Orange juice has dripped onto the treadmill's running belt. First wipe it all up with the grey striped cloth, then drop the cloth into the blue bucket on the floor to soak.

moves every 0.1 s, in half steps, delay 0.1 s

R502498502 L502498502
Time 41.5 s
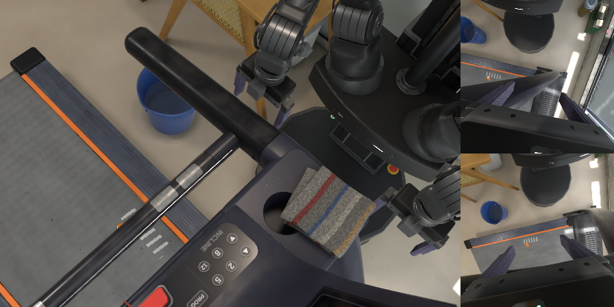C566 R544748387500600500573500431110e583672462 L616748318500600500572500431110e689672361

R502492502496500503500 L503498504
R500482500493498505495 L505500507
R498464498488496510500 L513498514
R497446496479496516492 L518498519
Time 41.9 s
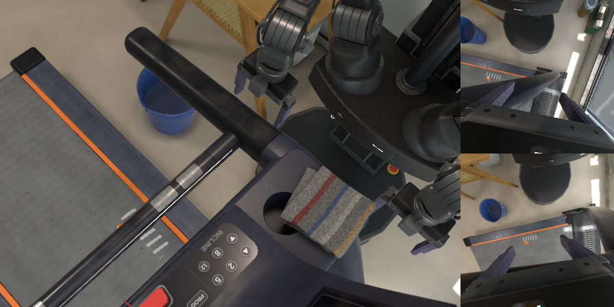C566 R543744387496600495574500432110e585672466 L617748320500600500572500431110e690672362

R497434496474494521500 L521498523
R497428494474494523488 L523498524
R497428493474494521500 L523500522
R497426493472494522496 L523500522
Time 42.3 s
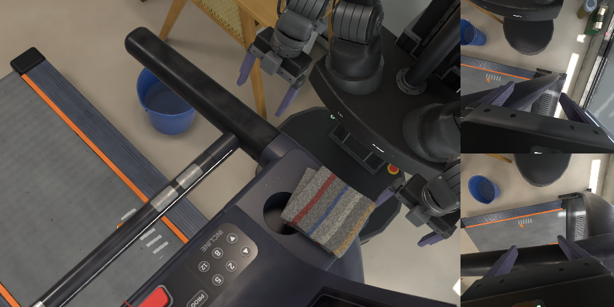C566 R543729385480595474577499436098e593673478 L622748325500600500572500431110e695672366

R501424485472494524500 L521498524
R508426476472494524500 L523498524
R518432456474494521500 L523500522
R532442431477494519500 L521500523
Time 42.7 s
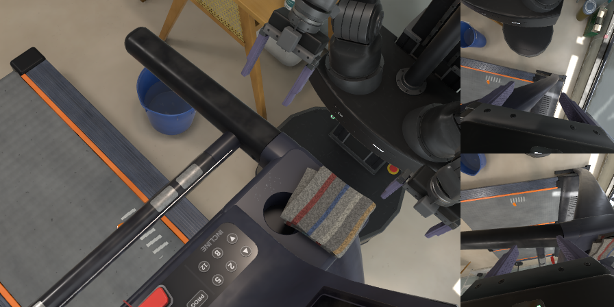C566 R544712379466582454580499440094e598675486 L626748330500600500572500431110e701672369

R540460413484496513500 L521498523
R547478405489498508503 L523498522
R549490405 L520500521
R549494405494498503500 L518500519
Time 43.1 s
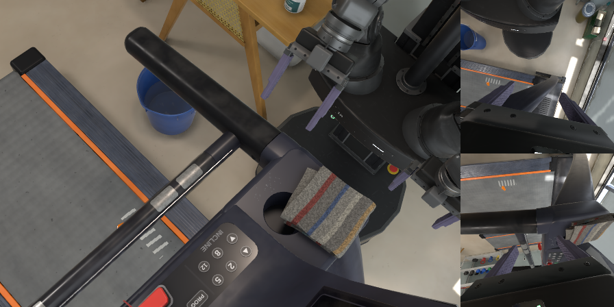C566 R554707359462576447581500441094e594672476 L631748334500600500572500431110e706673373

R549496405494498503500 L515500515
R551494405494498503495 L510498510
R551496405494498503500
R551498405494498503500
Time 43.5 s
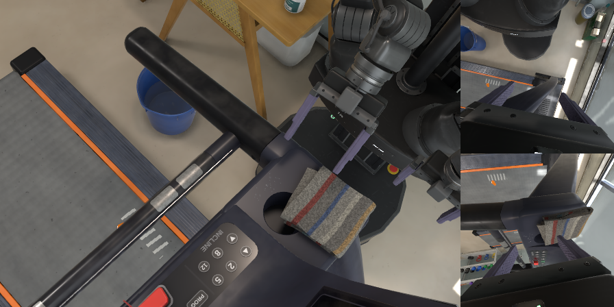C566 R565706337461573444582500442095e587671458 L633748337500600500572500431110e708674375

R545508416 L500500502
R538524432500500500500
R526530454504500497500
R514528477
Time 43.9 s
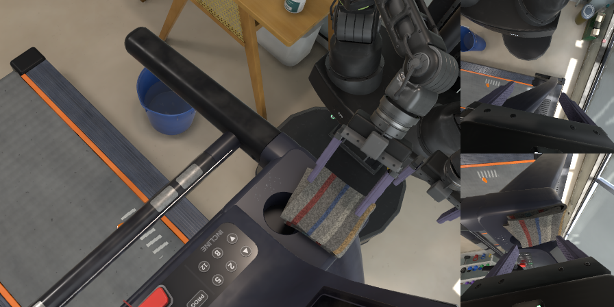C566 R573710321461574445581500442092e585673440 L633748336500600500572500431110e708674375

R505516493500498498500
R502506500
R500500502500500500500
hold
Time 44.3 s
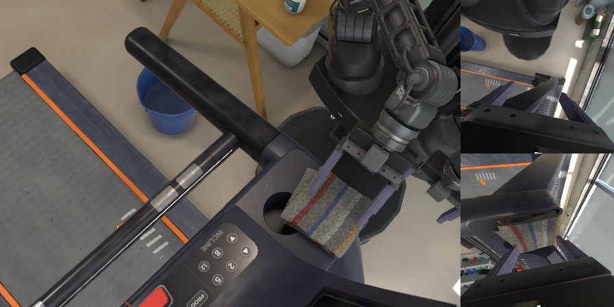C566 R574713319462575445582500443092e585673439 L633748337500600500572500431110e708674375

hold
hold
R499498504
R499496506 L501498504
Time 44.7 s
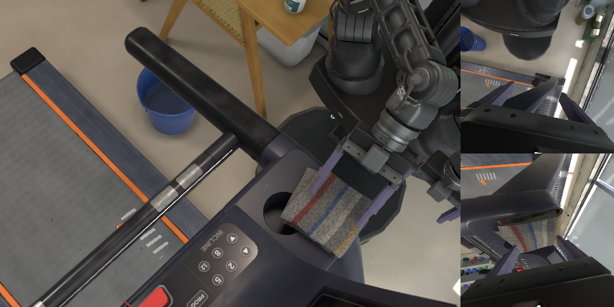C566 R574713320462574445582500442092e585673439 L633748337500600500572500431110e708674375

hold
L501498504
hold
hold
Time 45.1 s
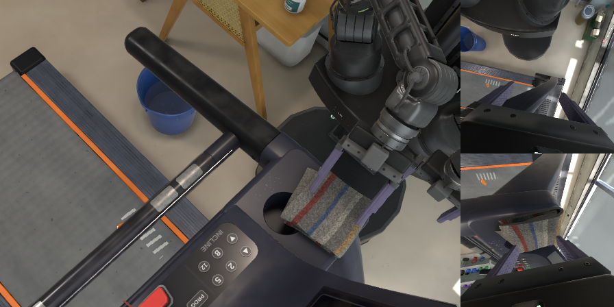C566 R574712320462574445582500442092e585673440 L633748337500600500572500431110e708674375

hold
R498502502
R498506500
R496508501
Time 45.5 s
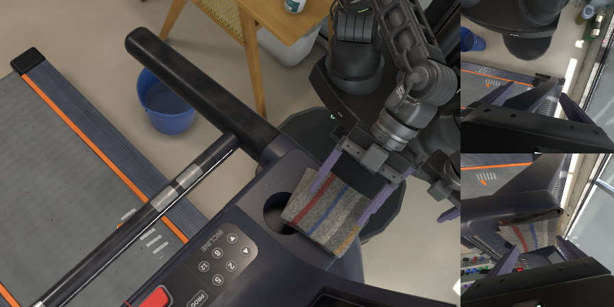C566 R574713320462574445582500442092e585673440 L633748337500600500572500431110e708674375

R496510501
R496508501
R496508501
R498508500
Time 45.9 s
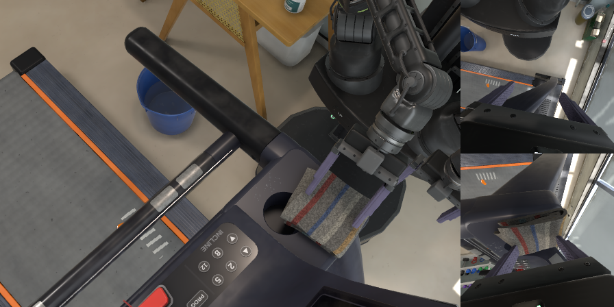C566 R573716319462574445582500442092e584673439 L633748337500600500572500431110e708674375

R500508502
R500510502
R500510502
R500510502
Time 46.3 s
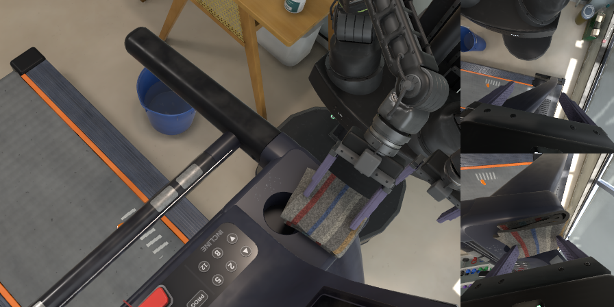C566 R572718319462574445582500442092e584673439 L633748337500600500572500431110e708674375

R501510504
R500512502
R500498502
hold
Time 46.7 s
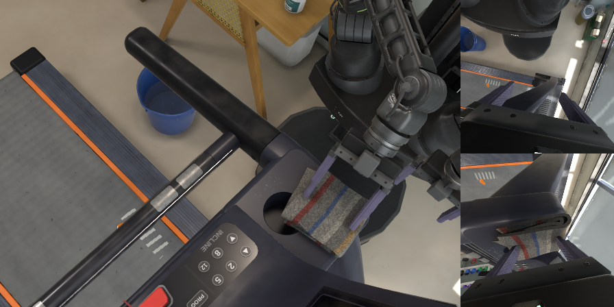C566 R572718319461574445582500442092e584673440 L633748337500600500572500431110e708674375

hold
hold
hold
hold
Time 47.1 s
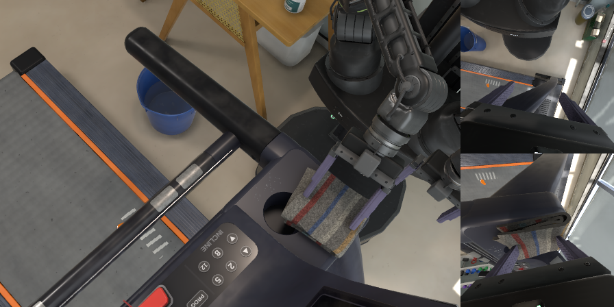C566 R572718319461574445582500442092e584673440 L633748337500600500572500431110e708674375

R500504502
R500506502500500500490
R500504502500500500490
R500504502502500500490
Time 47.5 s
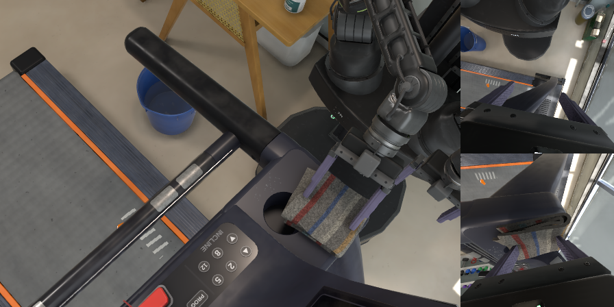C566 R572718319461574445582500443092e584673440 L633748337500600500572500431110e708674375

hold
hold
R500504502500500500490
R500504502500500500490
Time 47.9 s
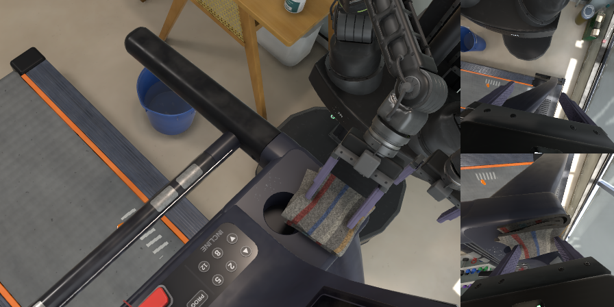C566 R573718319461574445582500443073e584673440 L633748337500600500572500431110e708674375

R500504502500500498490
R500504502502500498490
R500504502502500500490
R500504502500500500490
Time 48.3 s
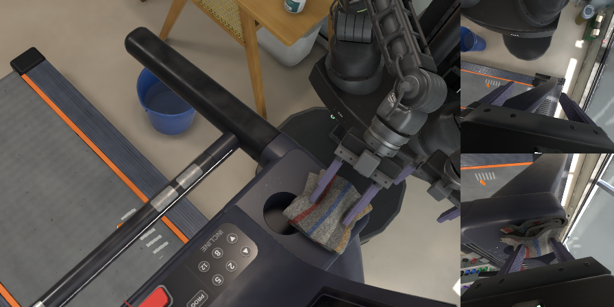C566 R573718319462574445582500443054e584673440 L633748337500600500572500431110e708674375

R500504502500500500490
R500504502502500500490
R500504502502500500490
R500504502500500500490
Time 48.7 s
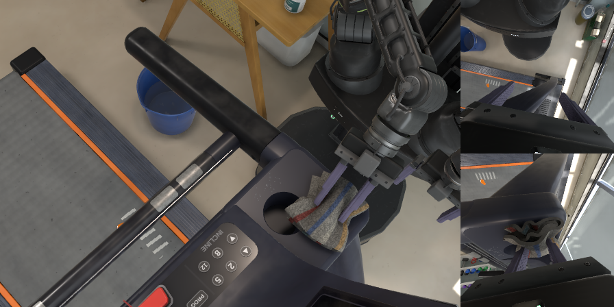C566 R573718319461574445582500443035e584673440 L633748337500600500572500431110e708674375

R500504502500500500490
R500504502502500500490
R500504502502500498490
R500504502500500498490
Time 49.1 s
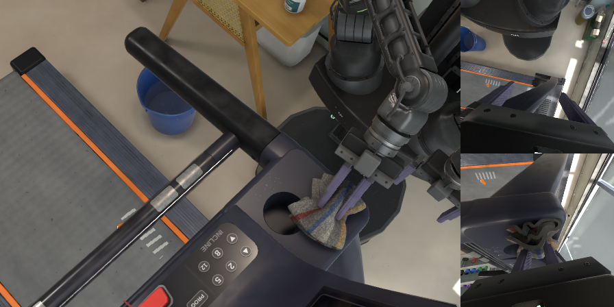C566 R573718319462574445582500443022e584673440 L633748337500600500572500431110e708674375

R500504502500500500490
R500504502502500500490
R500506502502500500490
R500506502500500500490
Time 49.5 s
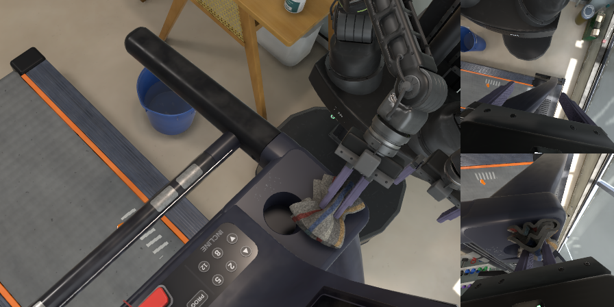C566 R573718319462574445582500443018e584673440 L633748337500600500572500431110e708674375

R500504502500500500491
hold
hold
hold
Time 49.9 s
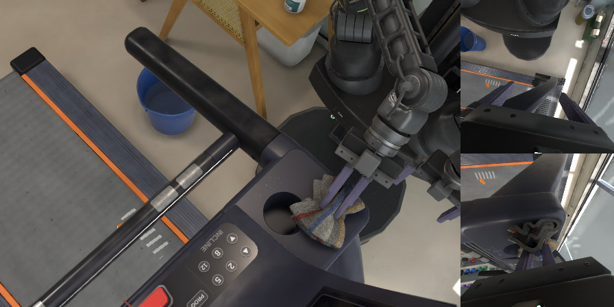C566 R573718319461574445582500443018e584673440 L633748337500600500572500431110e708674375

hold
hold
R501490504502500498500
R503474507
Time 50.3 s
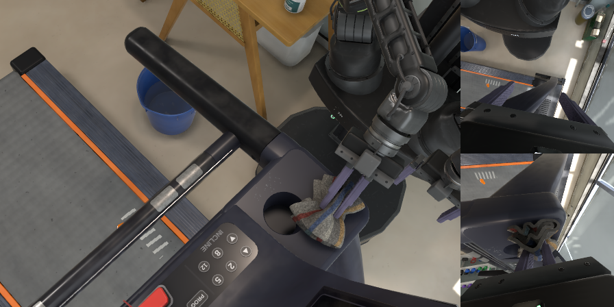C566 R573717319462574445582500443018e584673440 L633748337500600500572500431110e708674375

R512450518502496500500
R521434537504492499500
R530452563504488497500
R537480585504486497500
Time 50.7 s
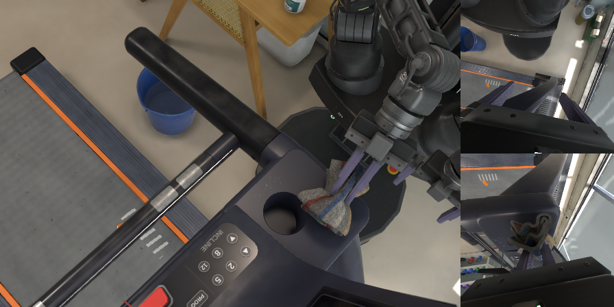C566 R577707327466576445585500447018e586671447 L633748337500600500572500431110e708674375

R538500594506486497500
R536512595509486496500
R528524594511488496500
R520536594511488494500
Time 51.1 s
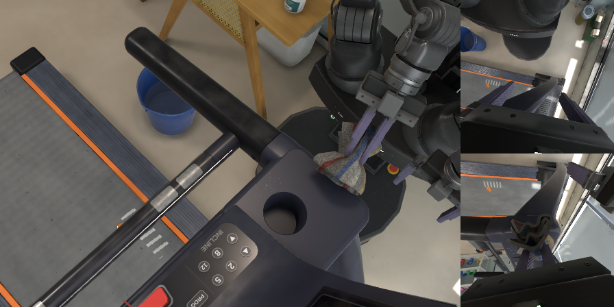C566 R584709348472579446589501455018e591671467 L633748337500600500572500431110e708674375

R511546591513488493500
R501554589517490493500
R494562585519490490500
R489566580519490490500
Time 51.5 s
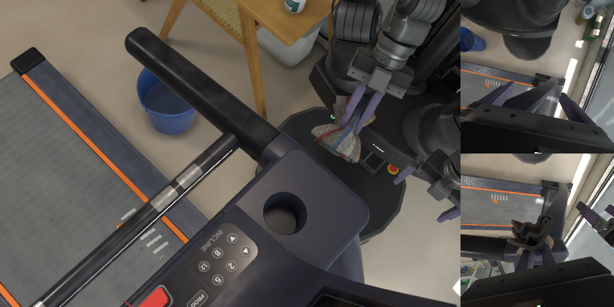C566 R585721367480586453592500461018e597674483 L633748337500600500572500431110e708674375

R487560570517492493500
R489550559515494495500
R492536542511496496500
R495522525507496497500
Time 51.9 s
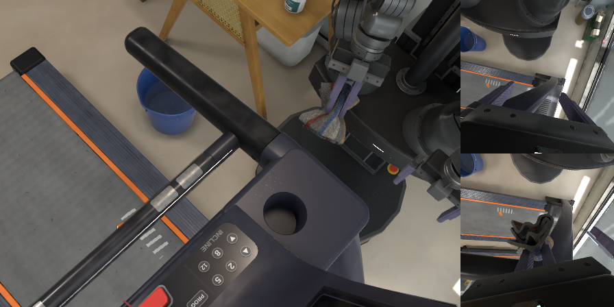C566 R583732380486591461594500465018e600677490 L633748337500600500572500431110e708674375

R498510513
hold
hold
hold
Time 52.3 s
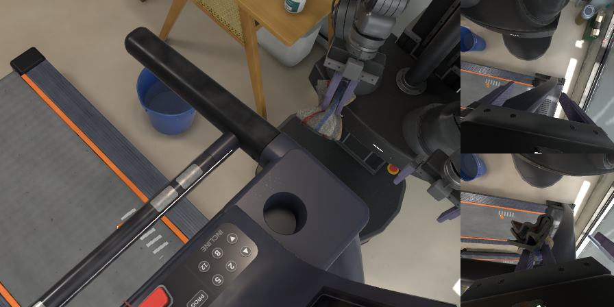C566 R582734382487592463594500465018e600677491 L633748337500600500572500431110e708674375

R502498500500496500500
hold
R500504500 L500502500
R500510500e500510502 L500508500e500510500
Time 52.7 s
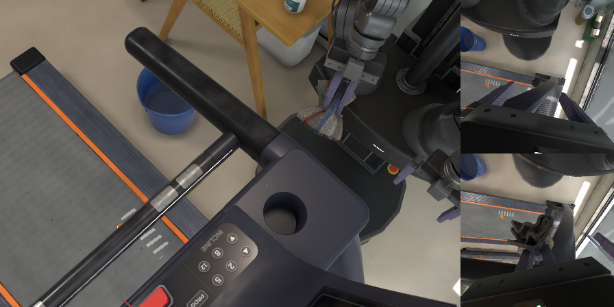C566 R582734382487592463594500466018e600677491 L633748337500600500572500431110e708674375

R500514500e500518502 L500516500e500518500
R500520502e498524502 L500522502e500524500
R500526502e498528500 L500526502e500528500
R502534500e500536500 L500532500e500536500
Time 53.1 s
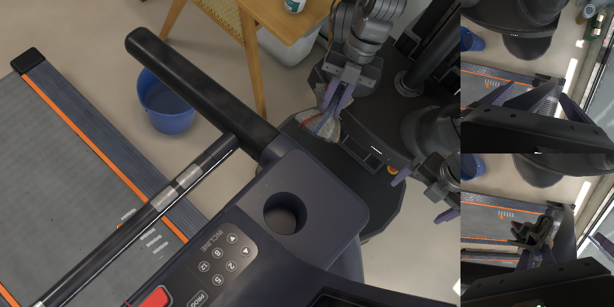C566 R582739382487592463594500466018e600682491 L633753337500600500572500431110e708679375

R502538500e500540500 L500538500e500540500
R500544500e500542500 L500544500e500540500
R500548500e500542502 L500550500e500540500
R500550500e500542502 L500550500e500540500
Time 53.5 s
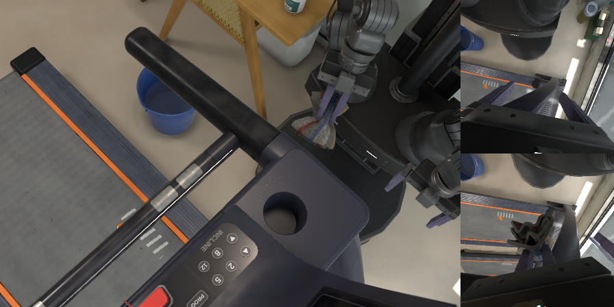C566 R582749382487592462594500466018e600691491 L633763337500600500572500431110e708688375

R500542502e498542502 L500542502e500540500
R500540502e498542502 L500540502e500540500
R502538500e500540500 L500538500e500540500
R502540500e500540500 L502538500e500540500
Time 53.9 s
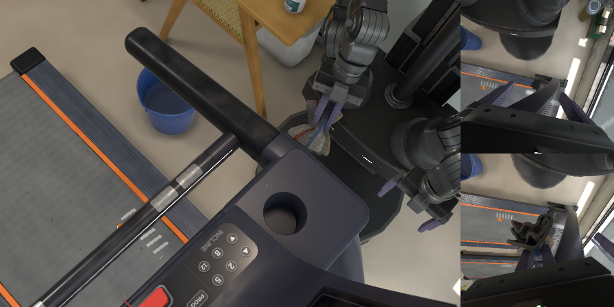C566 R582758382487592462594500466018e600700491 L633773337500600500572500431110e708697375

R500540500e498540500 L502540500e500540500
R500538502e498540500 L500538502e500540500
R502538502e500540502 L500538502e500540500
R502538500e500540500 L500538500e500540500
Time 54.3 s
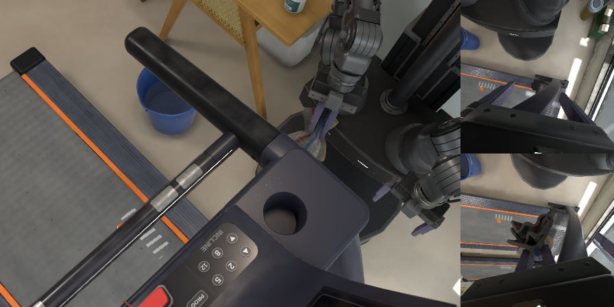C566 R582767382487592463594500466018e600709491 L633782337500600500572500431110e708706375

R500540500e500540500 L500540500e500540500
R500538500e498540500 L500540500e500540500
R500538500e498540500 L500538500e500540500
R500538500e500540500 L500536500e500540500
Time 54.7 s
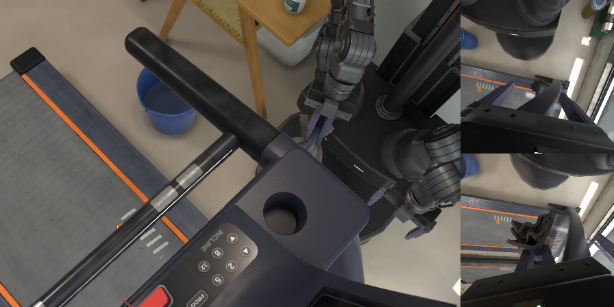C566 R582776382487592462594500466018e600718491 L633791337500600500572500431110e708715375

R500540502e500540502 L500540502e500540500
R502540502e500540502 L500542502e500540500
R502538500e498540500 L500538500e500540500
R500538500e498540500 L500538500e500540500
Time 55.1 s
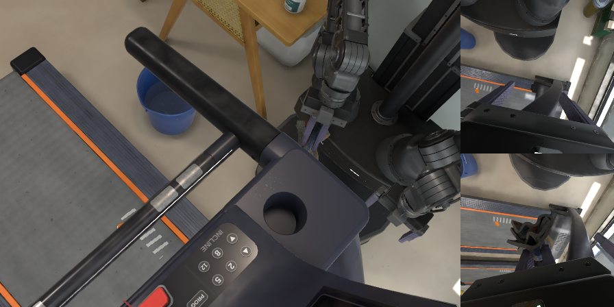C566 R582785382487592462594500466018e600727491 L633800337500600500572500431110e708724375

R500538500e500540500 L500538500e500540500
R500536500e500540500 L500536500e500540500
R500540500e498540500 L500540500e500540500
R502540502e498540500 L500540502e500540500
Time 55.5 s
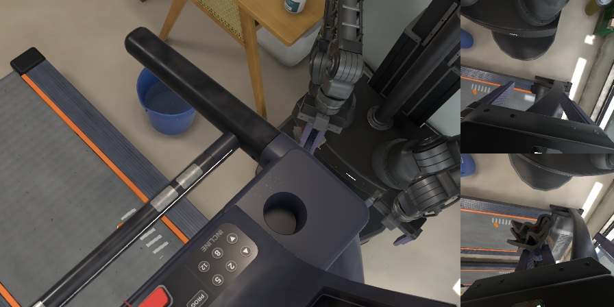C566 R582794382487592463594500466018e600736491 L633809337500600500572500431110e708733375

R502538502e500540502 L500538502e500540500
R500538500e500540500 L500538500e500540500
R500540500e498540500 L500540500e500540500
R500538500e498540500 L500538500e500540500
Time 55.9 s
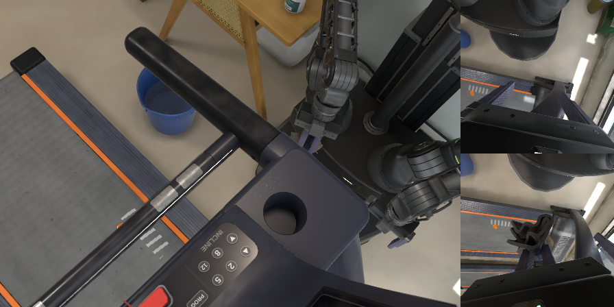C566 R582803382487592463594500466018e600745491 L633818337500600500572500431110e708742375

R500538500e500540500 L500538500e500540500
R502538500e500540500 L500540500e500540500
R502542500e500540500 L500542500e500540500
R500540500e500540500 L502540502e500540500
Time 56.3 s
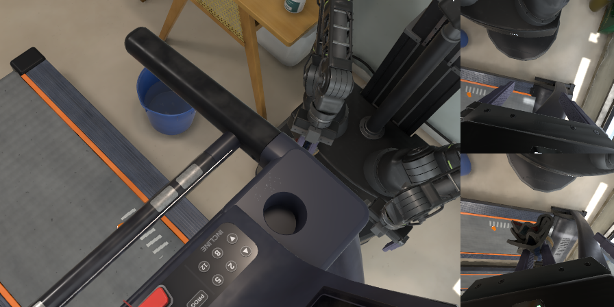C566 R582812382487592463594500466018e600754491 L633827337500600500572500431110e708751375

R500538502e498540502 L502538502e500540500
R500538502e498540502 L500538500e500540500
R500540500e500540500 L500540500e500540500
R502538500e500540500 L500538500e500540500
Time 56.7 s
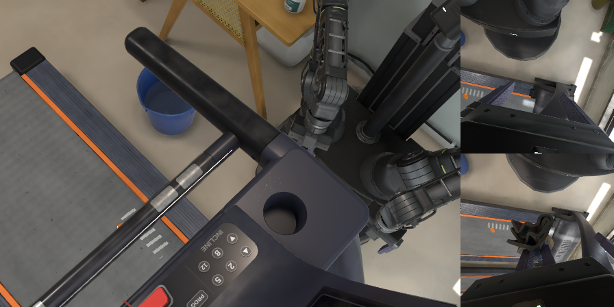C566 R582821382487592463594500466018e600763491 L633836337500600500572500431110e708760375

R502538500e498540500 L500538500e500540500
R500538500e498540500 L500538500e500540500
R500534500e500540500 L500534500e500540500
R500528500e500540500 L500528502e500540500
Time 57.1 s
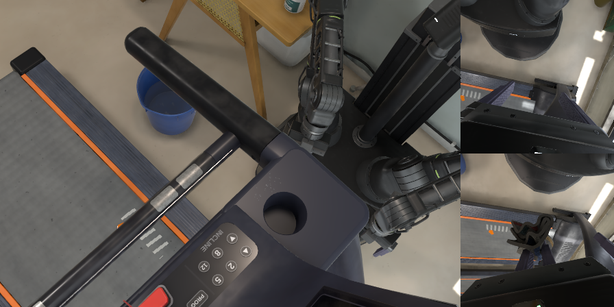C566 R582830382487592462594500466018e600772491 L633844337500600500572500431110e708769375

R500522502e498532500 L500522502e500532500
R502516500e498520500 L500516500e500520500
R502510500e500510500 L500510500e500510500
hold
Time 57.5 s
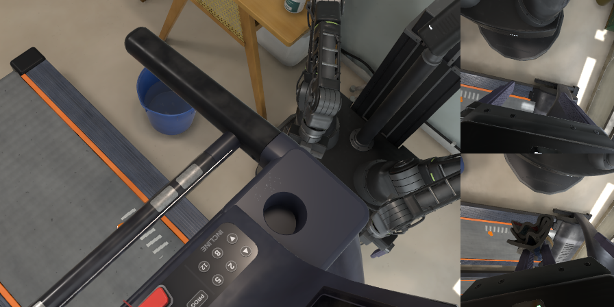C566 R582833382487592463594500466018e600777491 L633848337500600500572500431110e709774375

hold
R500500500
hold
R500504500 L500504500
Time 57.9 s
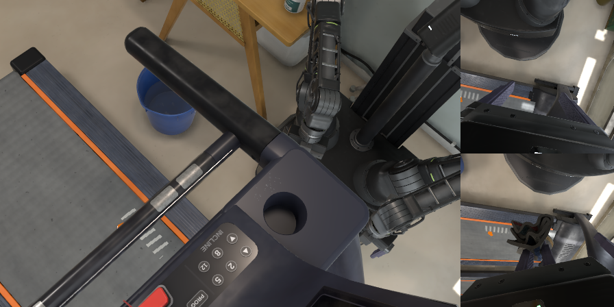C566 R582833382487592463594500466018e600777491 L633848337500600500572500431110e709774375

R500516500e498516500 L500516500e500516500
R500530500e498534500 L500530500e500534500
R502542500e500544502 L500542500e500542500
R502550500e500542502 L500550500e500542500
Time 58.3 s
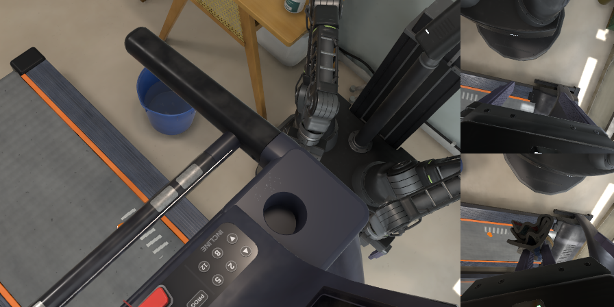C566 R582840382487592463594500466018e600783491 L633854337500600500572500431110e708780375

R500550500e500542502 L500550500e500540500
R500542502e500542502 L500542500e500540500
R500540502e500542502 L500540502e500540500
R502542500e498540500 L500540502e500540500
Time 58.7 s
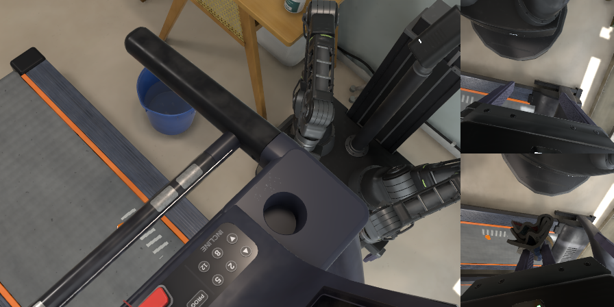C566 R582850382487592462594500466018e600792491 L633865337500600500572500431110e708789375

R502540500e498540500 L500540500e500540500
R500538500e500540500 L500538500e500540500
R500536500e500540500 L500538500e500540500
R500530500e498540500 L500530500e500540500
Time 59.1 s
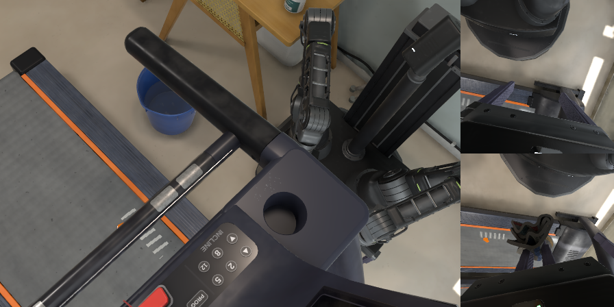C566 R582859382487592462594500466018e600801491 L633874337500600500572500431110e708798375

R500516500e498532500 L500516500e500530500
hold
R502500500
hold
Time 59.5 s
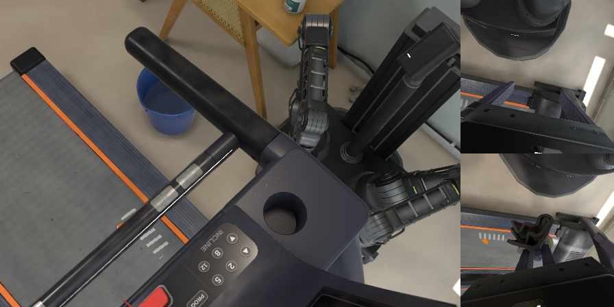C566 R582861382487592463594500466018e600805491 L633875337500600500572500431110e708802375

hold
hold
R487508498498500500500
R469518496498502500500
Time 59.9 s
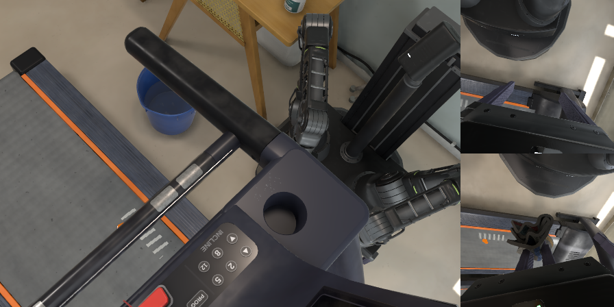C566 R581862382486592462594500465018e600805491 L633876337500600500572500431110e708802375

R444534492498506500500
R423546490496510503500
R412552488495512505500
R408556487497514505500
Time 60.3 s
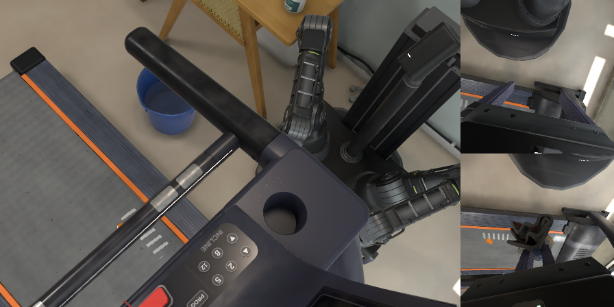C566 R566872379482591462591500459018e599803487 L633876337500600500572500431110e708802375

R406556487497514505500
R404554488495516505500
R404554488495516505500
R404556486495516505500
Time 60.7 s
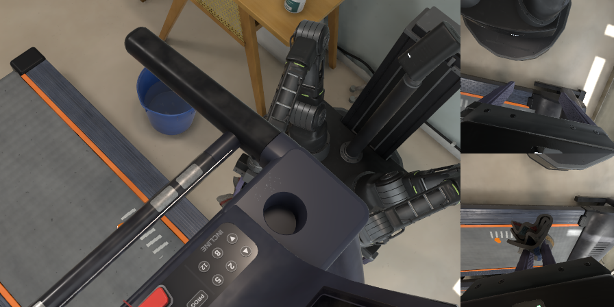C566 R545884376476589462587501450018e593801477 L633876337500600500572500431110e708802375

R404556488495518505500
R404554488495518505500
R404554488495518505500
R404554488495518505500
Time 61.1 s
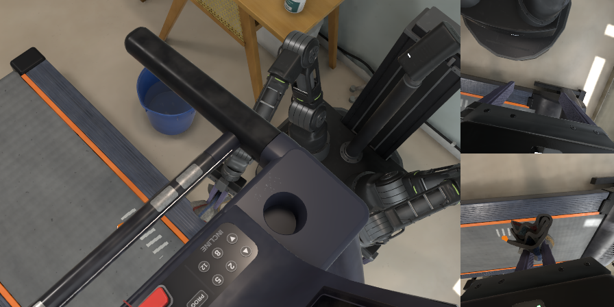C566 R524897373470588462580502441018e582801465 L633876337500600500572500431110e708802375

R402554488495518505500
R404554490495518505500
R404554490495518505500
R402552488495518505500
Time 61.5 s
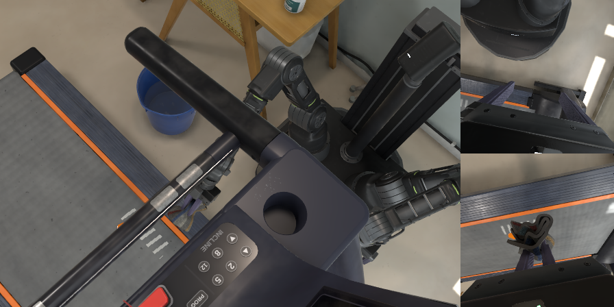C566 R503910371464586463573501432018e570806452 L633876337500600500572500431110e708802375

R402552488495518505500
R404552488495518505500
R402552490495518507500
R402554490495518507500
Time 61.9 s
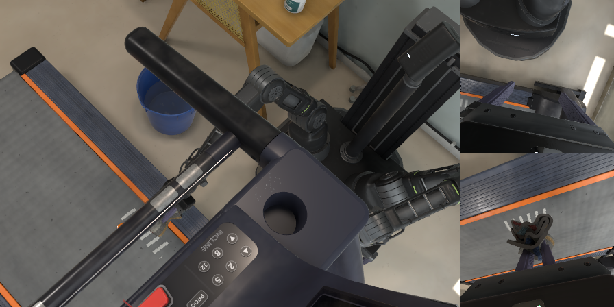C566 R482922368458584465565501424017e558816441 L633876337500600500572500431110e708802375

R402554488495518505500
R404552488495518505500
R406554487495518505500
R408558489495516505500
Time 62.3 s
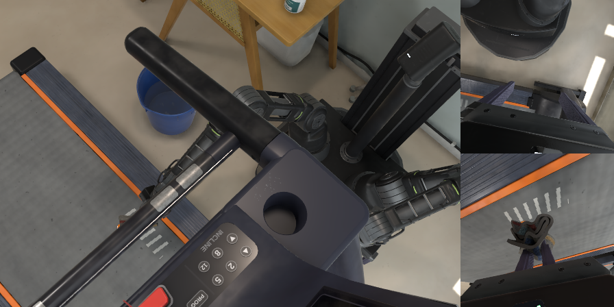C566 R461935365452581468556500417017e547832432 L633876337500600500572500431110e709802375

R417568490495514505500
R427574490497512505500
R444574492
R458568494
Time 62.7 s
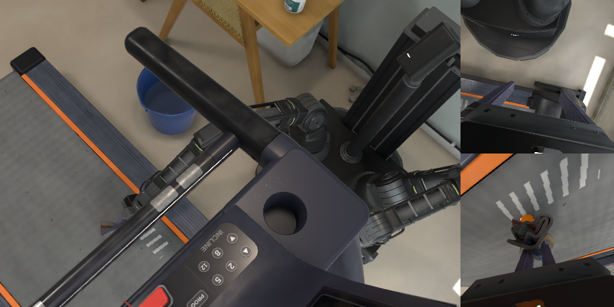C566 R445952363449580470551500414017e539854427 L633876337500600500572500431110e709802375

R473550495498504502500
R485530497
R494512499
R498506502
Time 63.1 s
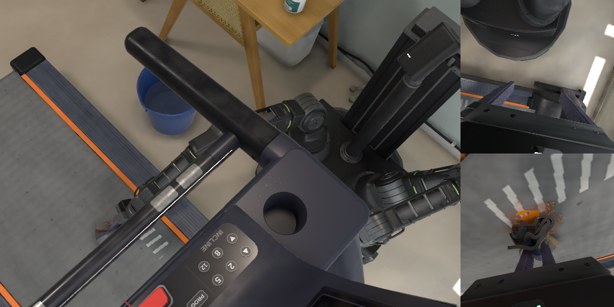C566 R441959362447579469550500413017e537864425 L633876337500600500572500431110e709802375

hold
hold
hold
hold
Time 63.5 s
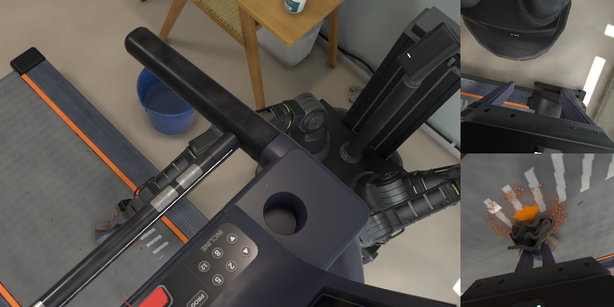C566 R441959362447579469550499413017e537864425 L633876337500600500572500431110e708802375

hold
hold
hold
R504504501
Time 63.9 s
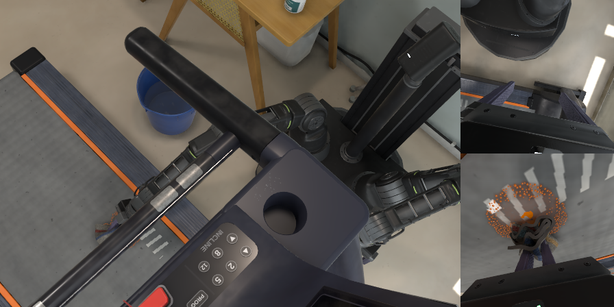C566 R441959362447579469550499413017e537864425 L633876337500600500572500431110e708802375

R526508497503500495500
R548512497506498491500
R538514519506502489500
R508514543504508491500
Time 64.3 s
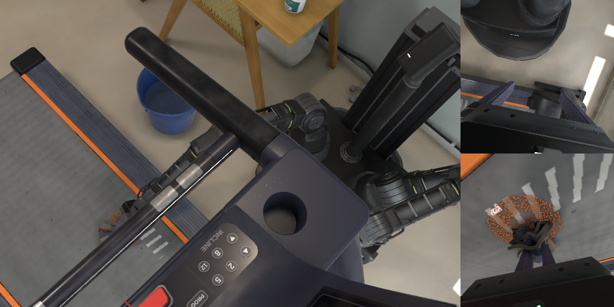C566 R446959363450581471551500414017e538859425 L633876337500600500572500431110e708802375

R472514556500512498500
R438514559499514506500
R415514545497512515500
R405514526494512522500 L500500500
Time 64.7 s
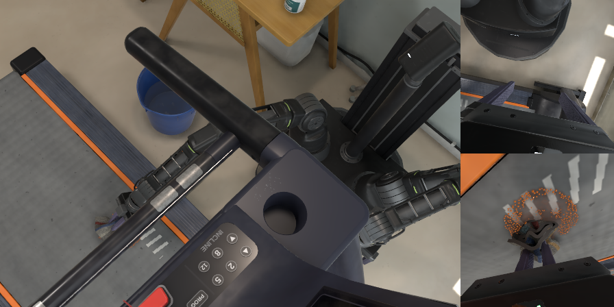C566 R436960371445578471545498411018e536865429 L633876337500600500572500431110e709802375

R410510517491510526500
R423508513490508531500
R448504494491506528500
R474502470492500522500 L500498502
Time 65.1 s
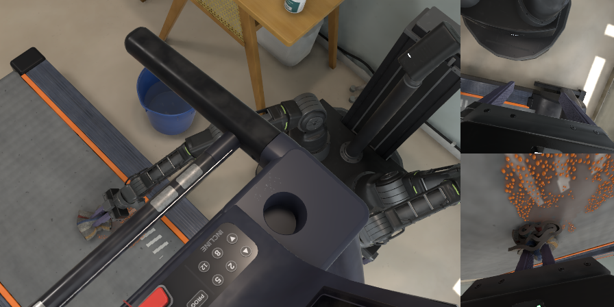C566 R421959372431564467542499409017e536878428 L633876337500600500572500431110e708802375

R504502438494494513500
R532504414497490507500
R547506405498488500500 L500500500
R555510402500486498500 L502500500
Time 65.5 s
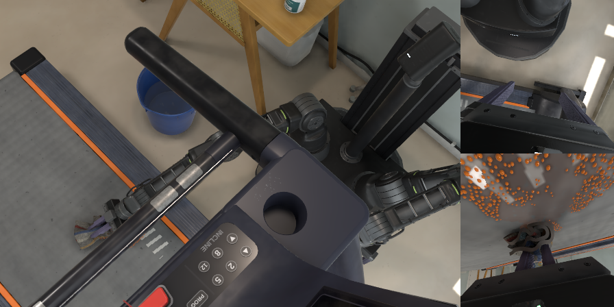C566 R424959357429559461548500412017e539882421 L633876337500600500572500431110e708802375

R559512403500484498500
R564512406499484496500
R570516432504486489500 L498498502
R576518459510488480500
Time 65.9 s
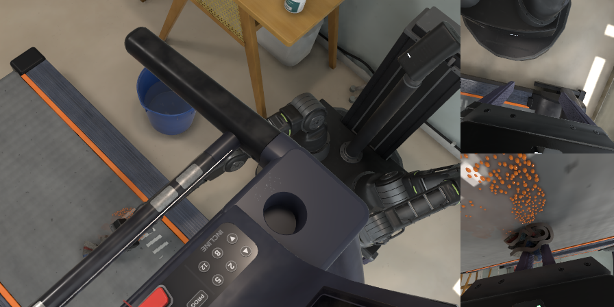C566 R435959340433561456556501417017e543883414 L633876337500600500572500431110e708802375

R568522491514492475500 L500500500
R552524518514498475500
R516524550508504480500
R480524577506510489500
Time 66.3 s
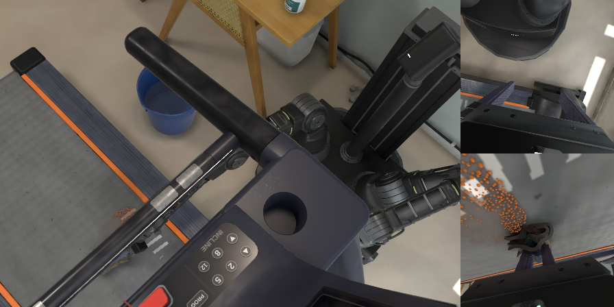C566 R442960341442571459557499418017e542874415 L633876337500600500572500431110e708802375

R458524600507514493500 L500498502
R448526612507516495500
R447524616507518497500
R449524616507518497500
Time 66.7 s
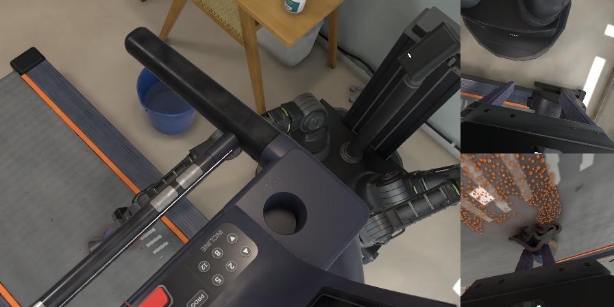C566 R433960359440572464549497413017e537873424 L633876337500600500572500431110e709802375

R453524615507518497500
R461524615507518497500
R497524600512516488500
R535526575517510481500
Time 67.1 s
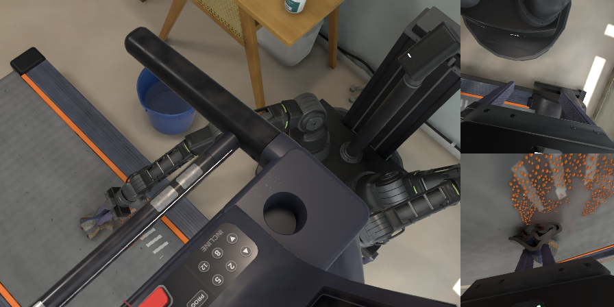C566 R426960379439573471540497408017e534870432 L633876337500600500572500431110e708802375

R554526518515502481500
R560526464510494486500
R565526424506488489500 L500498500
R568524399502484491500 L500500500
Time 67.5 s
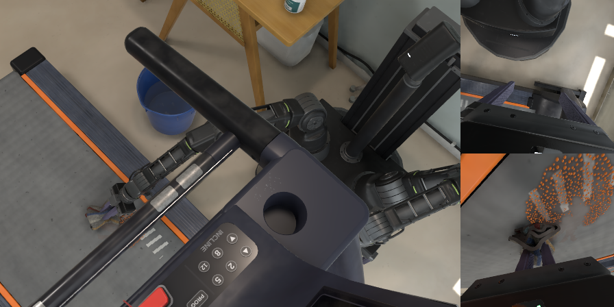C566 R434960376443578474542501409017e536864428 L633876337500600500572500431110e708802375

R570524389500482492500 L502500500
R573524390498480492500
R573524394498480492500
R577522402498480492500
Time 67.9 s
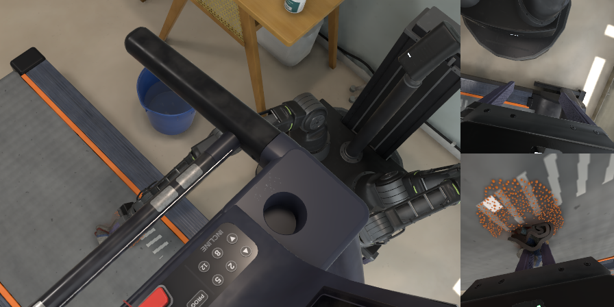C566 R445960355447579469552502415017e540864419 L634876337500600500572500431110e709802375

R585522425502482489500
R587522457505486485500
R559524511505494483500
R523524557505502485500
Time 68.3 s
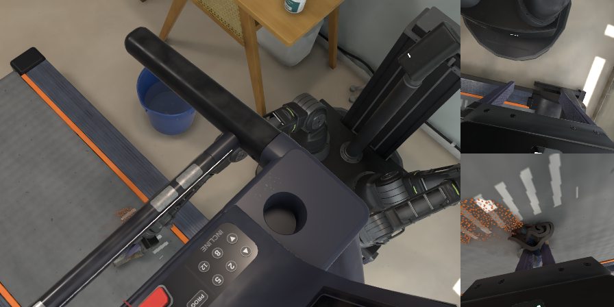C566 R457960346452581466558500419017e543859415 L633876337500600500572500431110e708802375

R490524587508510486500
R463524605508516490500
R449524616507518495500
R447524618507518497500
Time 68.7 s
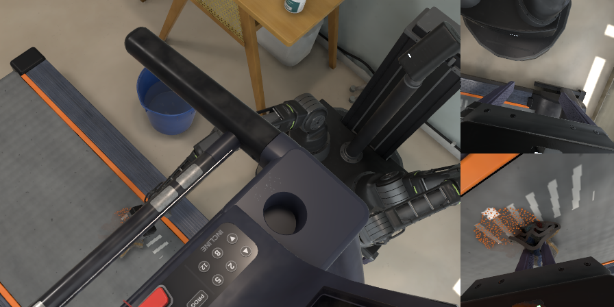C566 R451961363454583470551497414017e539856424 L633876337500600500572500431110e709802375

R451524615508520498500
R455524615507520497500
R474526609509518494500
R500526596510516490500
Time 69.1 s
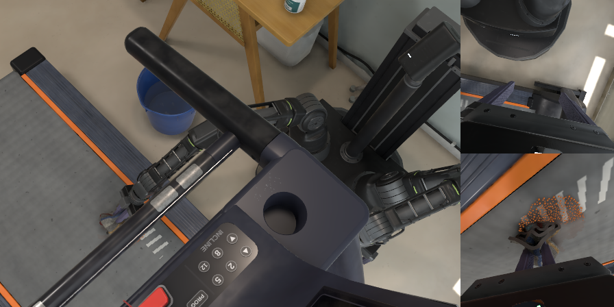C566 R443961382451584475542497409017e536855433 L633876337500600500572500431110e708802375

R532524551512506488500 L502500500
R559524499512496488500
R570522452510490488500
R572522419506486489500 L500498500
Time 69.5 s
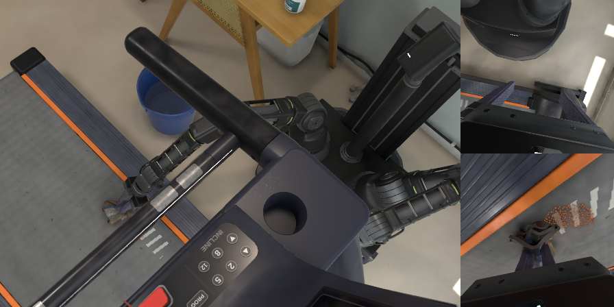C566 R449961384454586479542500409017e538850432 L633876337500600500572500431110e708802375

R572522399502482491500 L502500500
R571522391500480492500 L502500500
R571522393499480494500
R575520400499480494500
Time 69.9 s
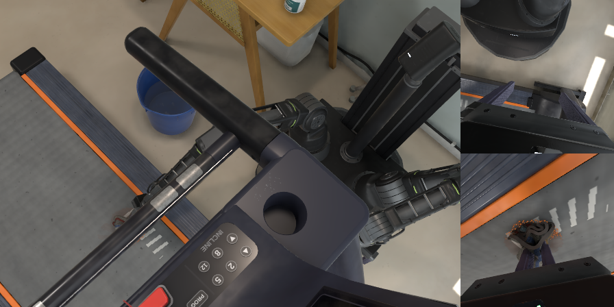C566 R460961365457587476552502415017e543849421 L634876337500600500572500431110e709802375

R573520437500484490500
R567520479502488487500
R543520531504498487500
R516518572506506487500
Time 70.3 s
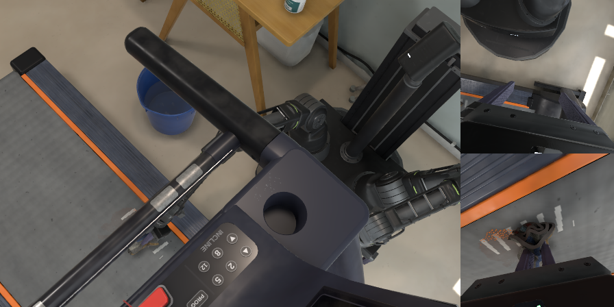C566 R470961359461588473557500418017e545846419 L633876337500600500572500431110e708802375

R486518598506512489500
R462518609507518493500
R452518613507520495500
R450520613506520497500 L500500500
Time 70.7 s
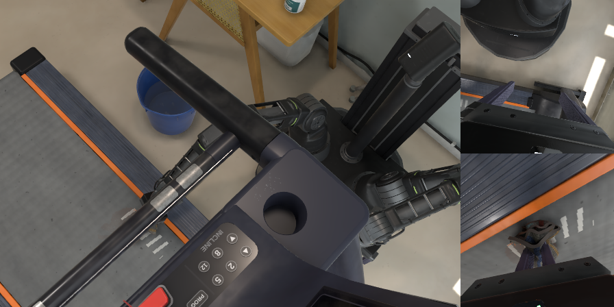C566 R464961377463590477548498412017e541844429 L633876337500600500572500431110e708802375

R453522615506522499500
R458522612506522499500
R459522595506518499500 L500498500
R461522575506516499500
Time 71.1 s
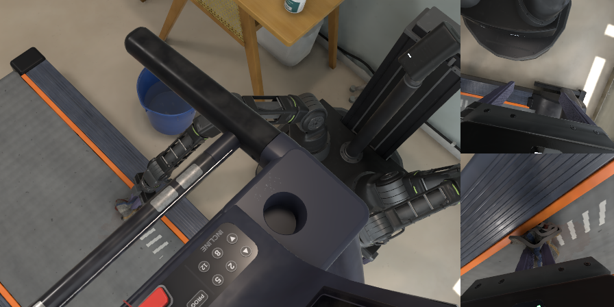C566 R455961395460589480538497407017e538845438 L633876337500600500572500431110e708802375

R475522550508512500500 L500500500
hold
R493522528
hold
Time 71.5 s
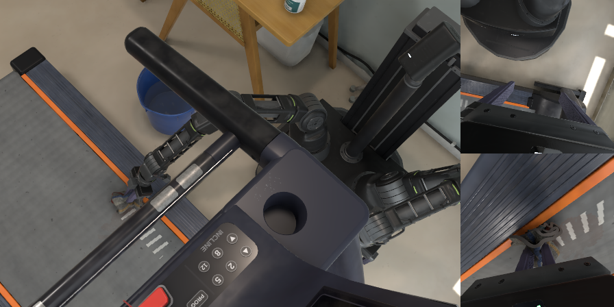C566 R452961398459589482535497406017e538845439 L633876337500600500572500431110e708802375

hold
R496510531506508499500
R497494537506510497500
R504464542505516495500
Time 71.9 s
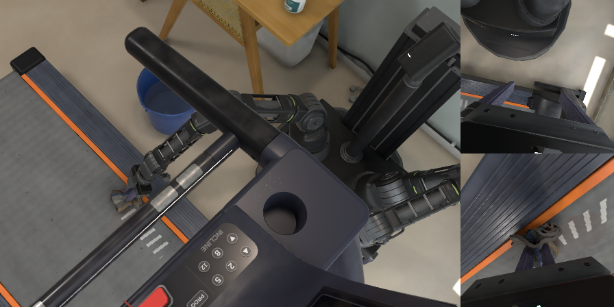C566 R451960401459590484532497405017e538844440 L633876337500600500572500431110e708802375

R511434549505522495500
R517420556501524494500 L502498502
R522422561498528492500
R524434575498530492500 L502500500
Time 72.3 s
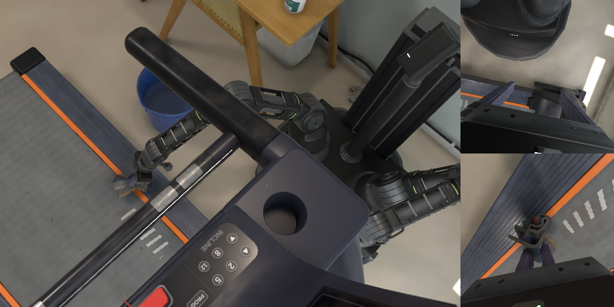C566 R455945414460591491515497401017e544831444 L633876337500600500572500431110e708802375

R526444585500532492500 L502500500
R528458592498532492500
R529470598498532492500
R530476602498532492500
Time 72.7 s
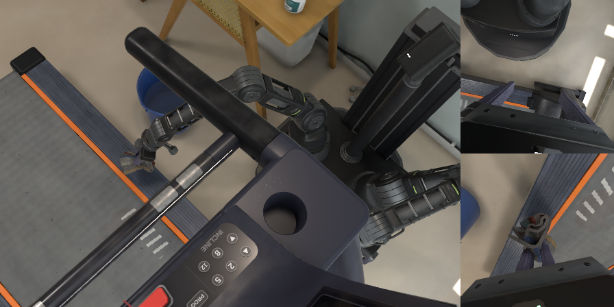C566 R461935434464593499493496400016e551821451 L633876337500600500572500431110e708802375

R529476598500532492500
R531476598500532492500
R531478600498532492500
R531478598498532492500
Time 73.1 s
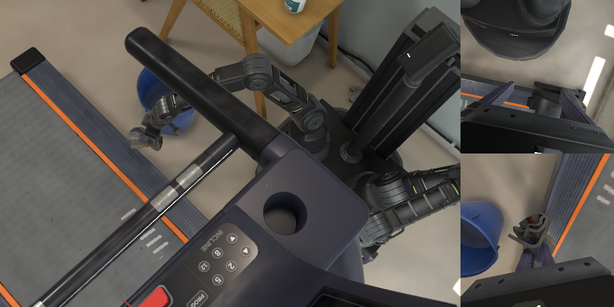C566 R468930456470595505470496405016e556816458 L633876337500600500572500431110e708802375

R529478596499532494500
R531478598501530494500
R533478598500530492500
R531484598498530492500
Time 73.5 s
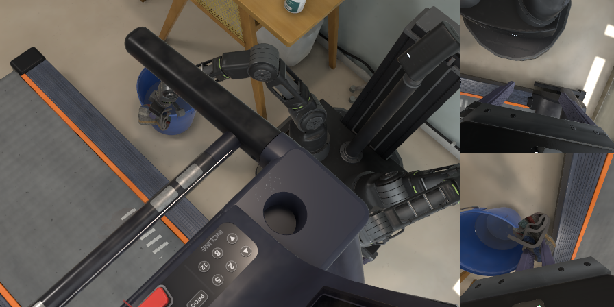C566 R475926477477597511449497414016e561813464 L633876337500600500572500431110e708802375

R531494598499530494500
R531510598499526494500
R528526594501524494500
R526546583501520496500
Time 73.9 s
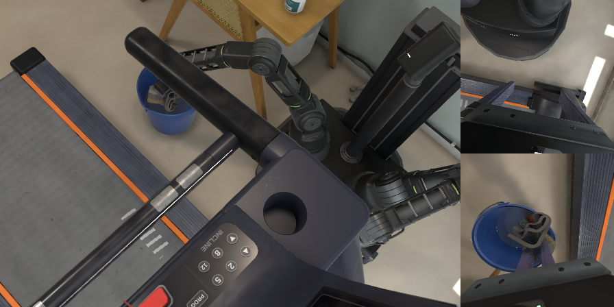C566 R481928499484598513433499425016e560815469 L633876337500600500572500431110e708802375

R522562573500514498500
R518566560
R512562542
R510546529
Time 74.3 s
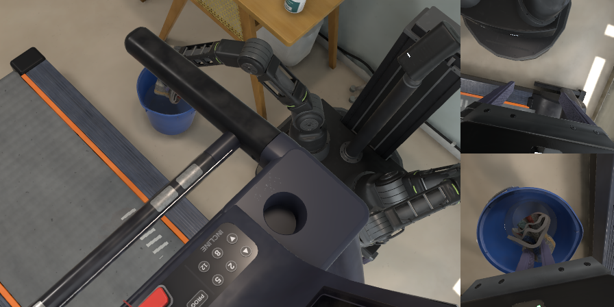C566 R485942512485598514429500429016e553822473 L633876337500600500572500431110e708802375

R507526517
R503510507
hold
R500498500502504500500
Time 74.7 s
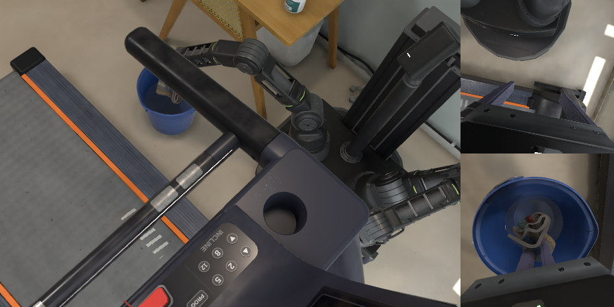C566 R486947514485598514430499429016e552824474 L633876337500600500572500431110e708802375

hold
hold
hold
hold
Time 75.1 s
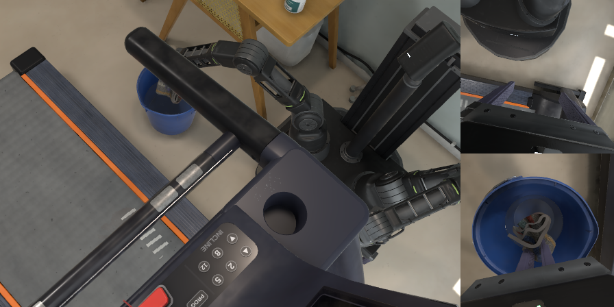C566 R486947514485598515429500430016e552824474 L633876337500600500572500431110e708802375

R502498500
R502498498
hold
hold
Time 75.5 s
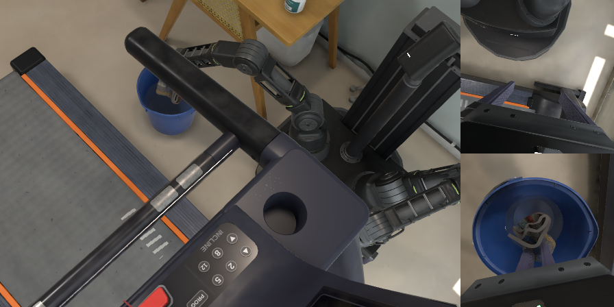C566 R486947514485598515429500430016e552824474 L633876337500600500572500431110e708802375

hold
hold
hold
hold
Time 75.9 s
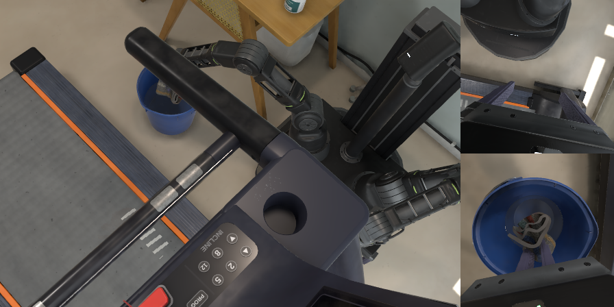C566 R486947514485598515429500430016e552824474 L633876337500600500572500431110e708802375

hold
hold
hold
hold
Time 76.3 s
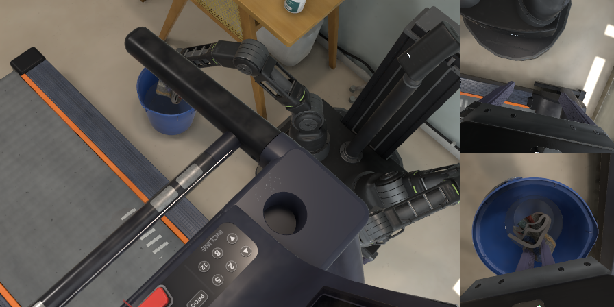C566 R486947514485598515429500430016e552824474 L633876337500600500572500431110e708802375

hold
hold
hold
hold
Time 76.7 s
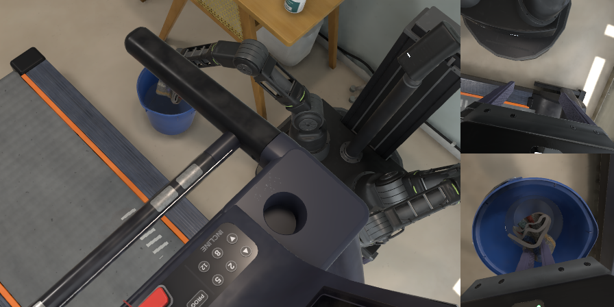C566 R486947514485598515429500430016e552824474 L633876337500600500572500431110e708802375

hold
hold
hold
hold
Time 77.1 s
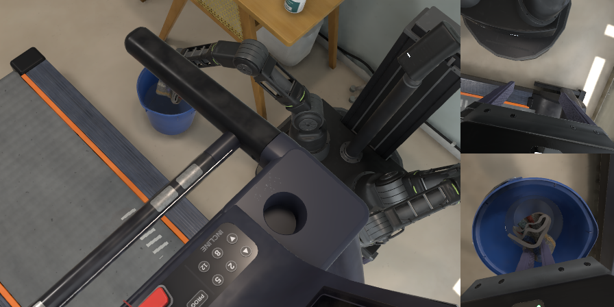C566 R486947514485598515429500430016e552824474 L633876337500600500572500431110e708802375

R502496500500500500540
R502494500500500500540
R500492500500502500540
R500492500500502500540
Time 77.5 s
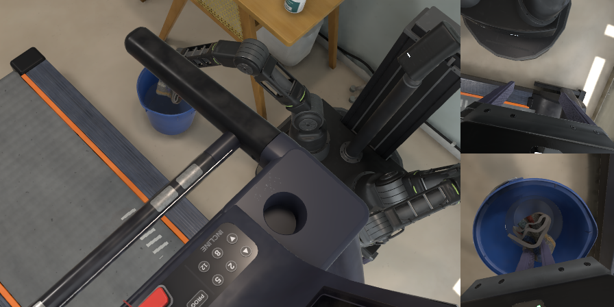C566 R486946514485598514429500429022e552823474 L633876337500600500572500431110e708802375

R500492500500502500540
R502494500500502500540
R502494500500500500540
R500492500500500500540
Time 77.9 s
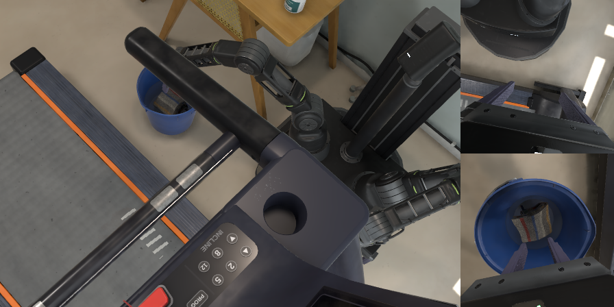C566 R486945514485598514429500430059e553823474 L633876337500600500572500431110e708802375

R498484500500500500540
R496472503500500500540
R491448504500500500533
R487428505
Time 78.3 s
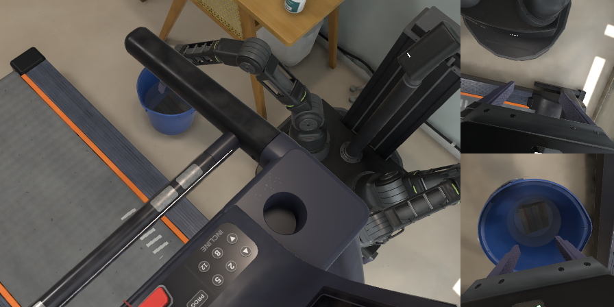C566 R485938514485598514429500430095e555820474 L633876337500600500572500431110e708802375

R485420509
R487418509
R487424507
R489434506
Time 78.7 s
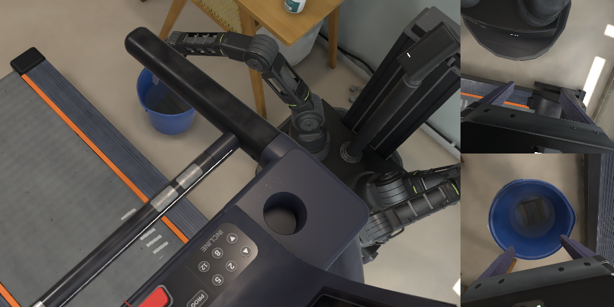C566 R482921516485598514429500430110e560816473 L633876337500600500572500431110e708802375

R493454503
R494472501
R498486500
hold
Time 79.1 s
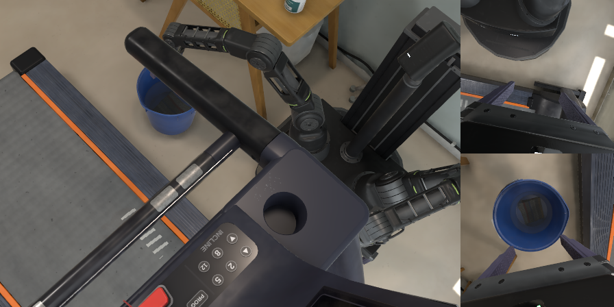C566 R480914517485598514429500430110e561815473 L633876337500600500572500431110e708802375

hold
hold
hold
hold
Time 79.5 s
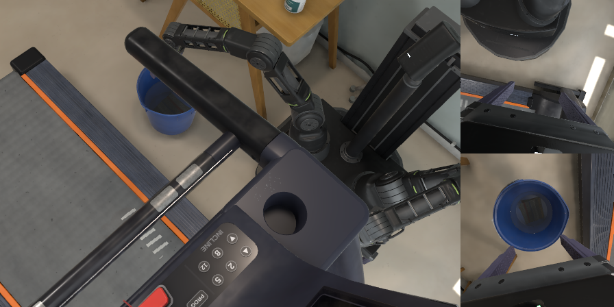C566 R481914517485598514429500430110e561815473 L633876337500600500572500431110e708802375

R500498500
hold
hold
hold
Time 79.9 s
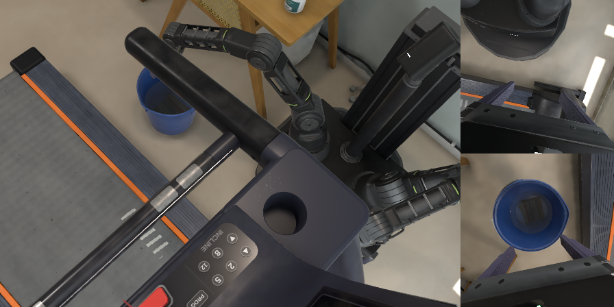C566 R480914517485598514429500430110e561815473 L633876337500600500572500431110e708802375

hold
hold
hold
hold
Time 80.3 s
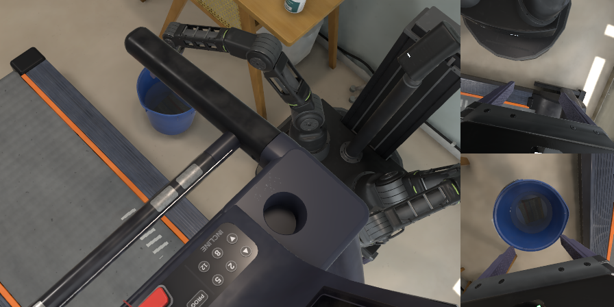C566 R480914517485598514429500430110e561815473 L633876337500600500572500431110e708802375

hold
hold
hold
hold
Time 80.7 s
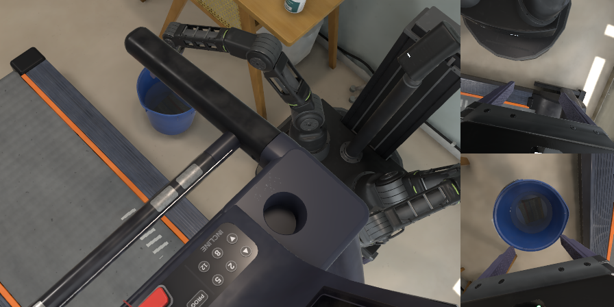C566 R480914517485598514429500430110e561815473 L633876337500600500572500431110e708802375

done
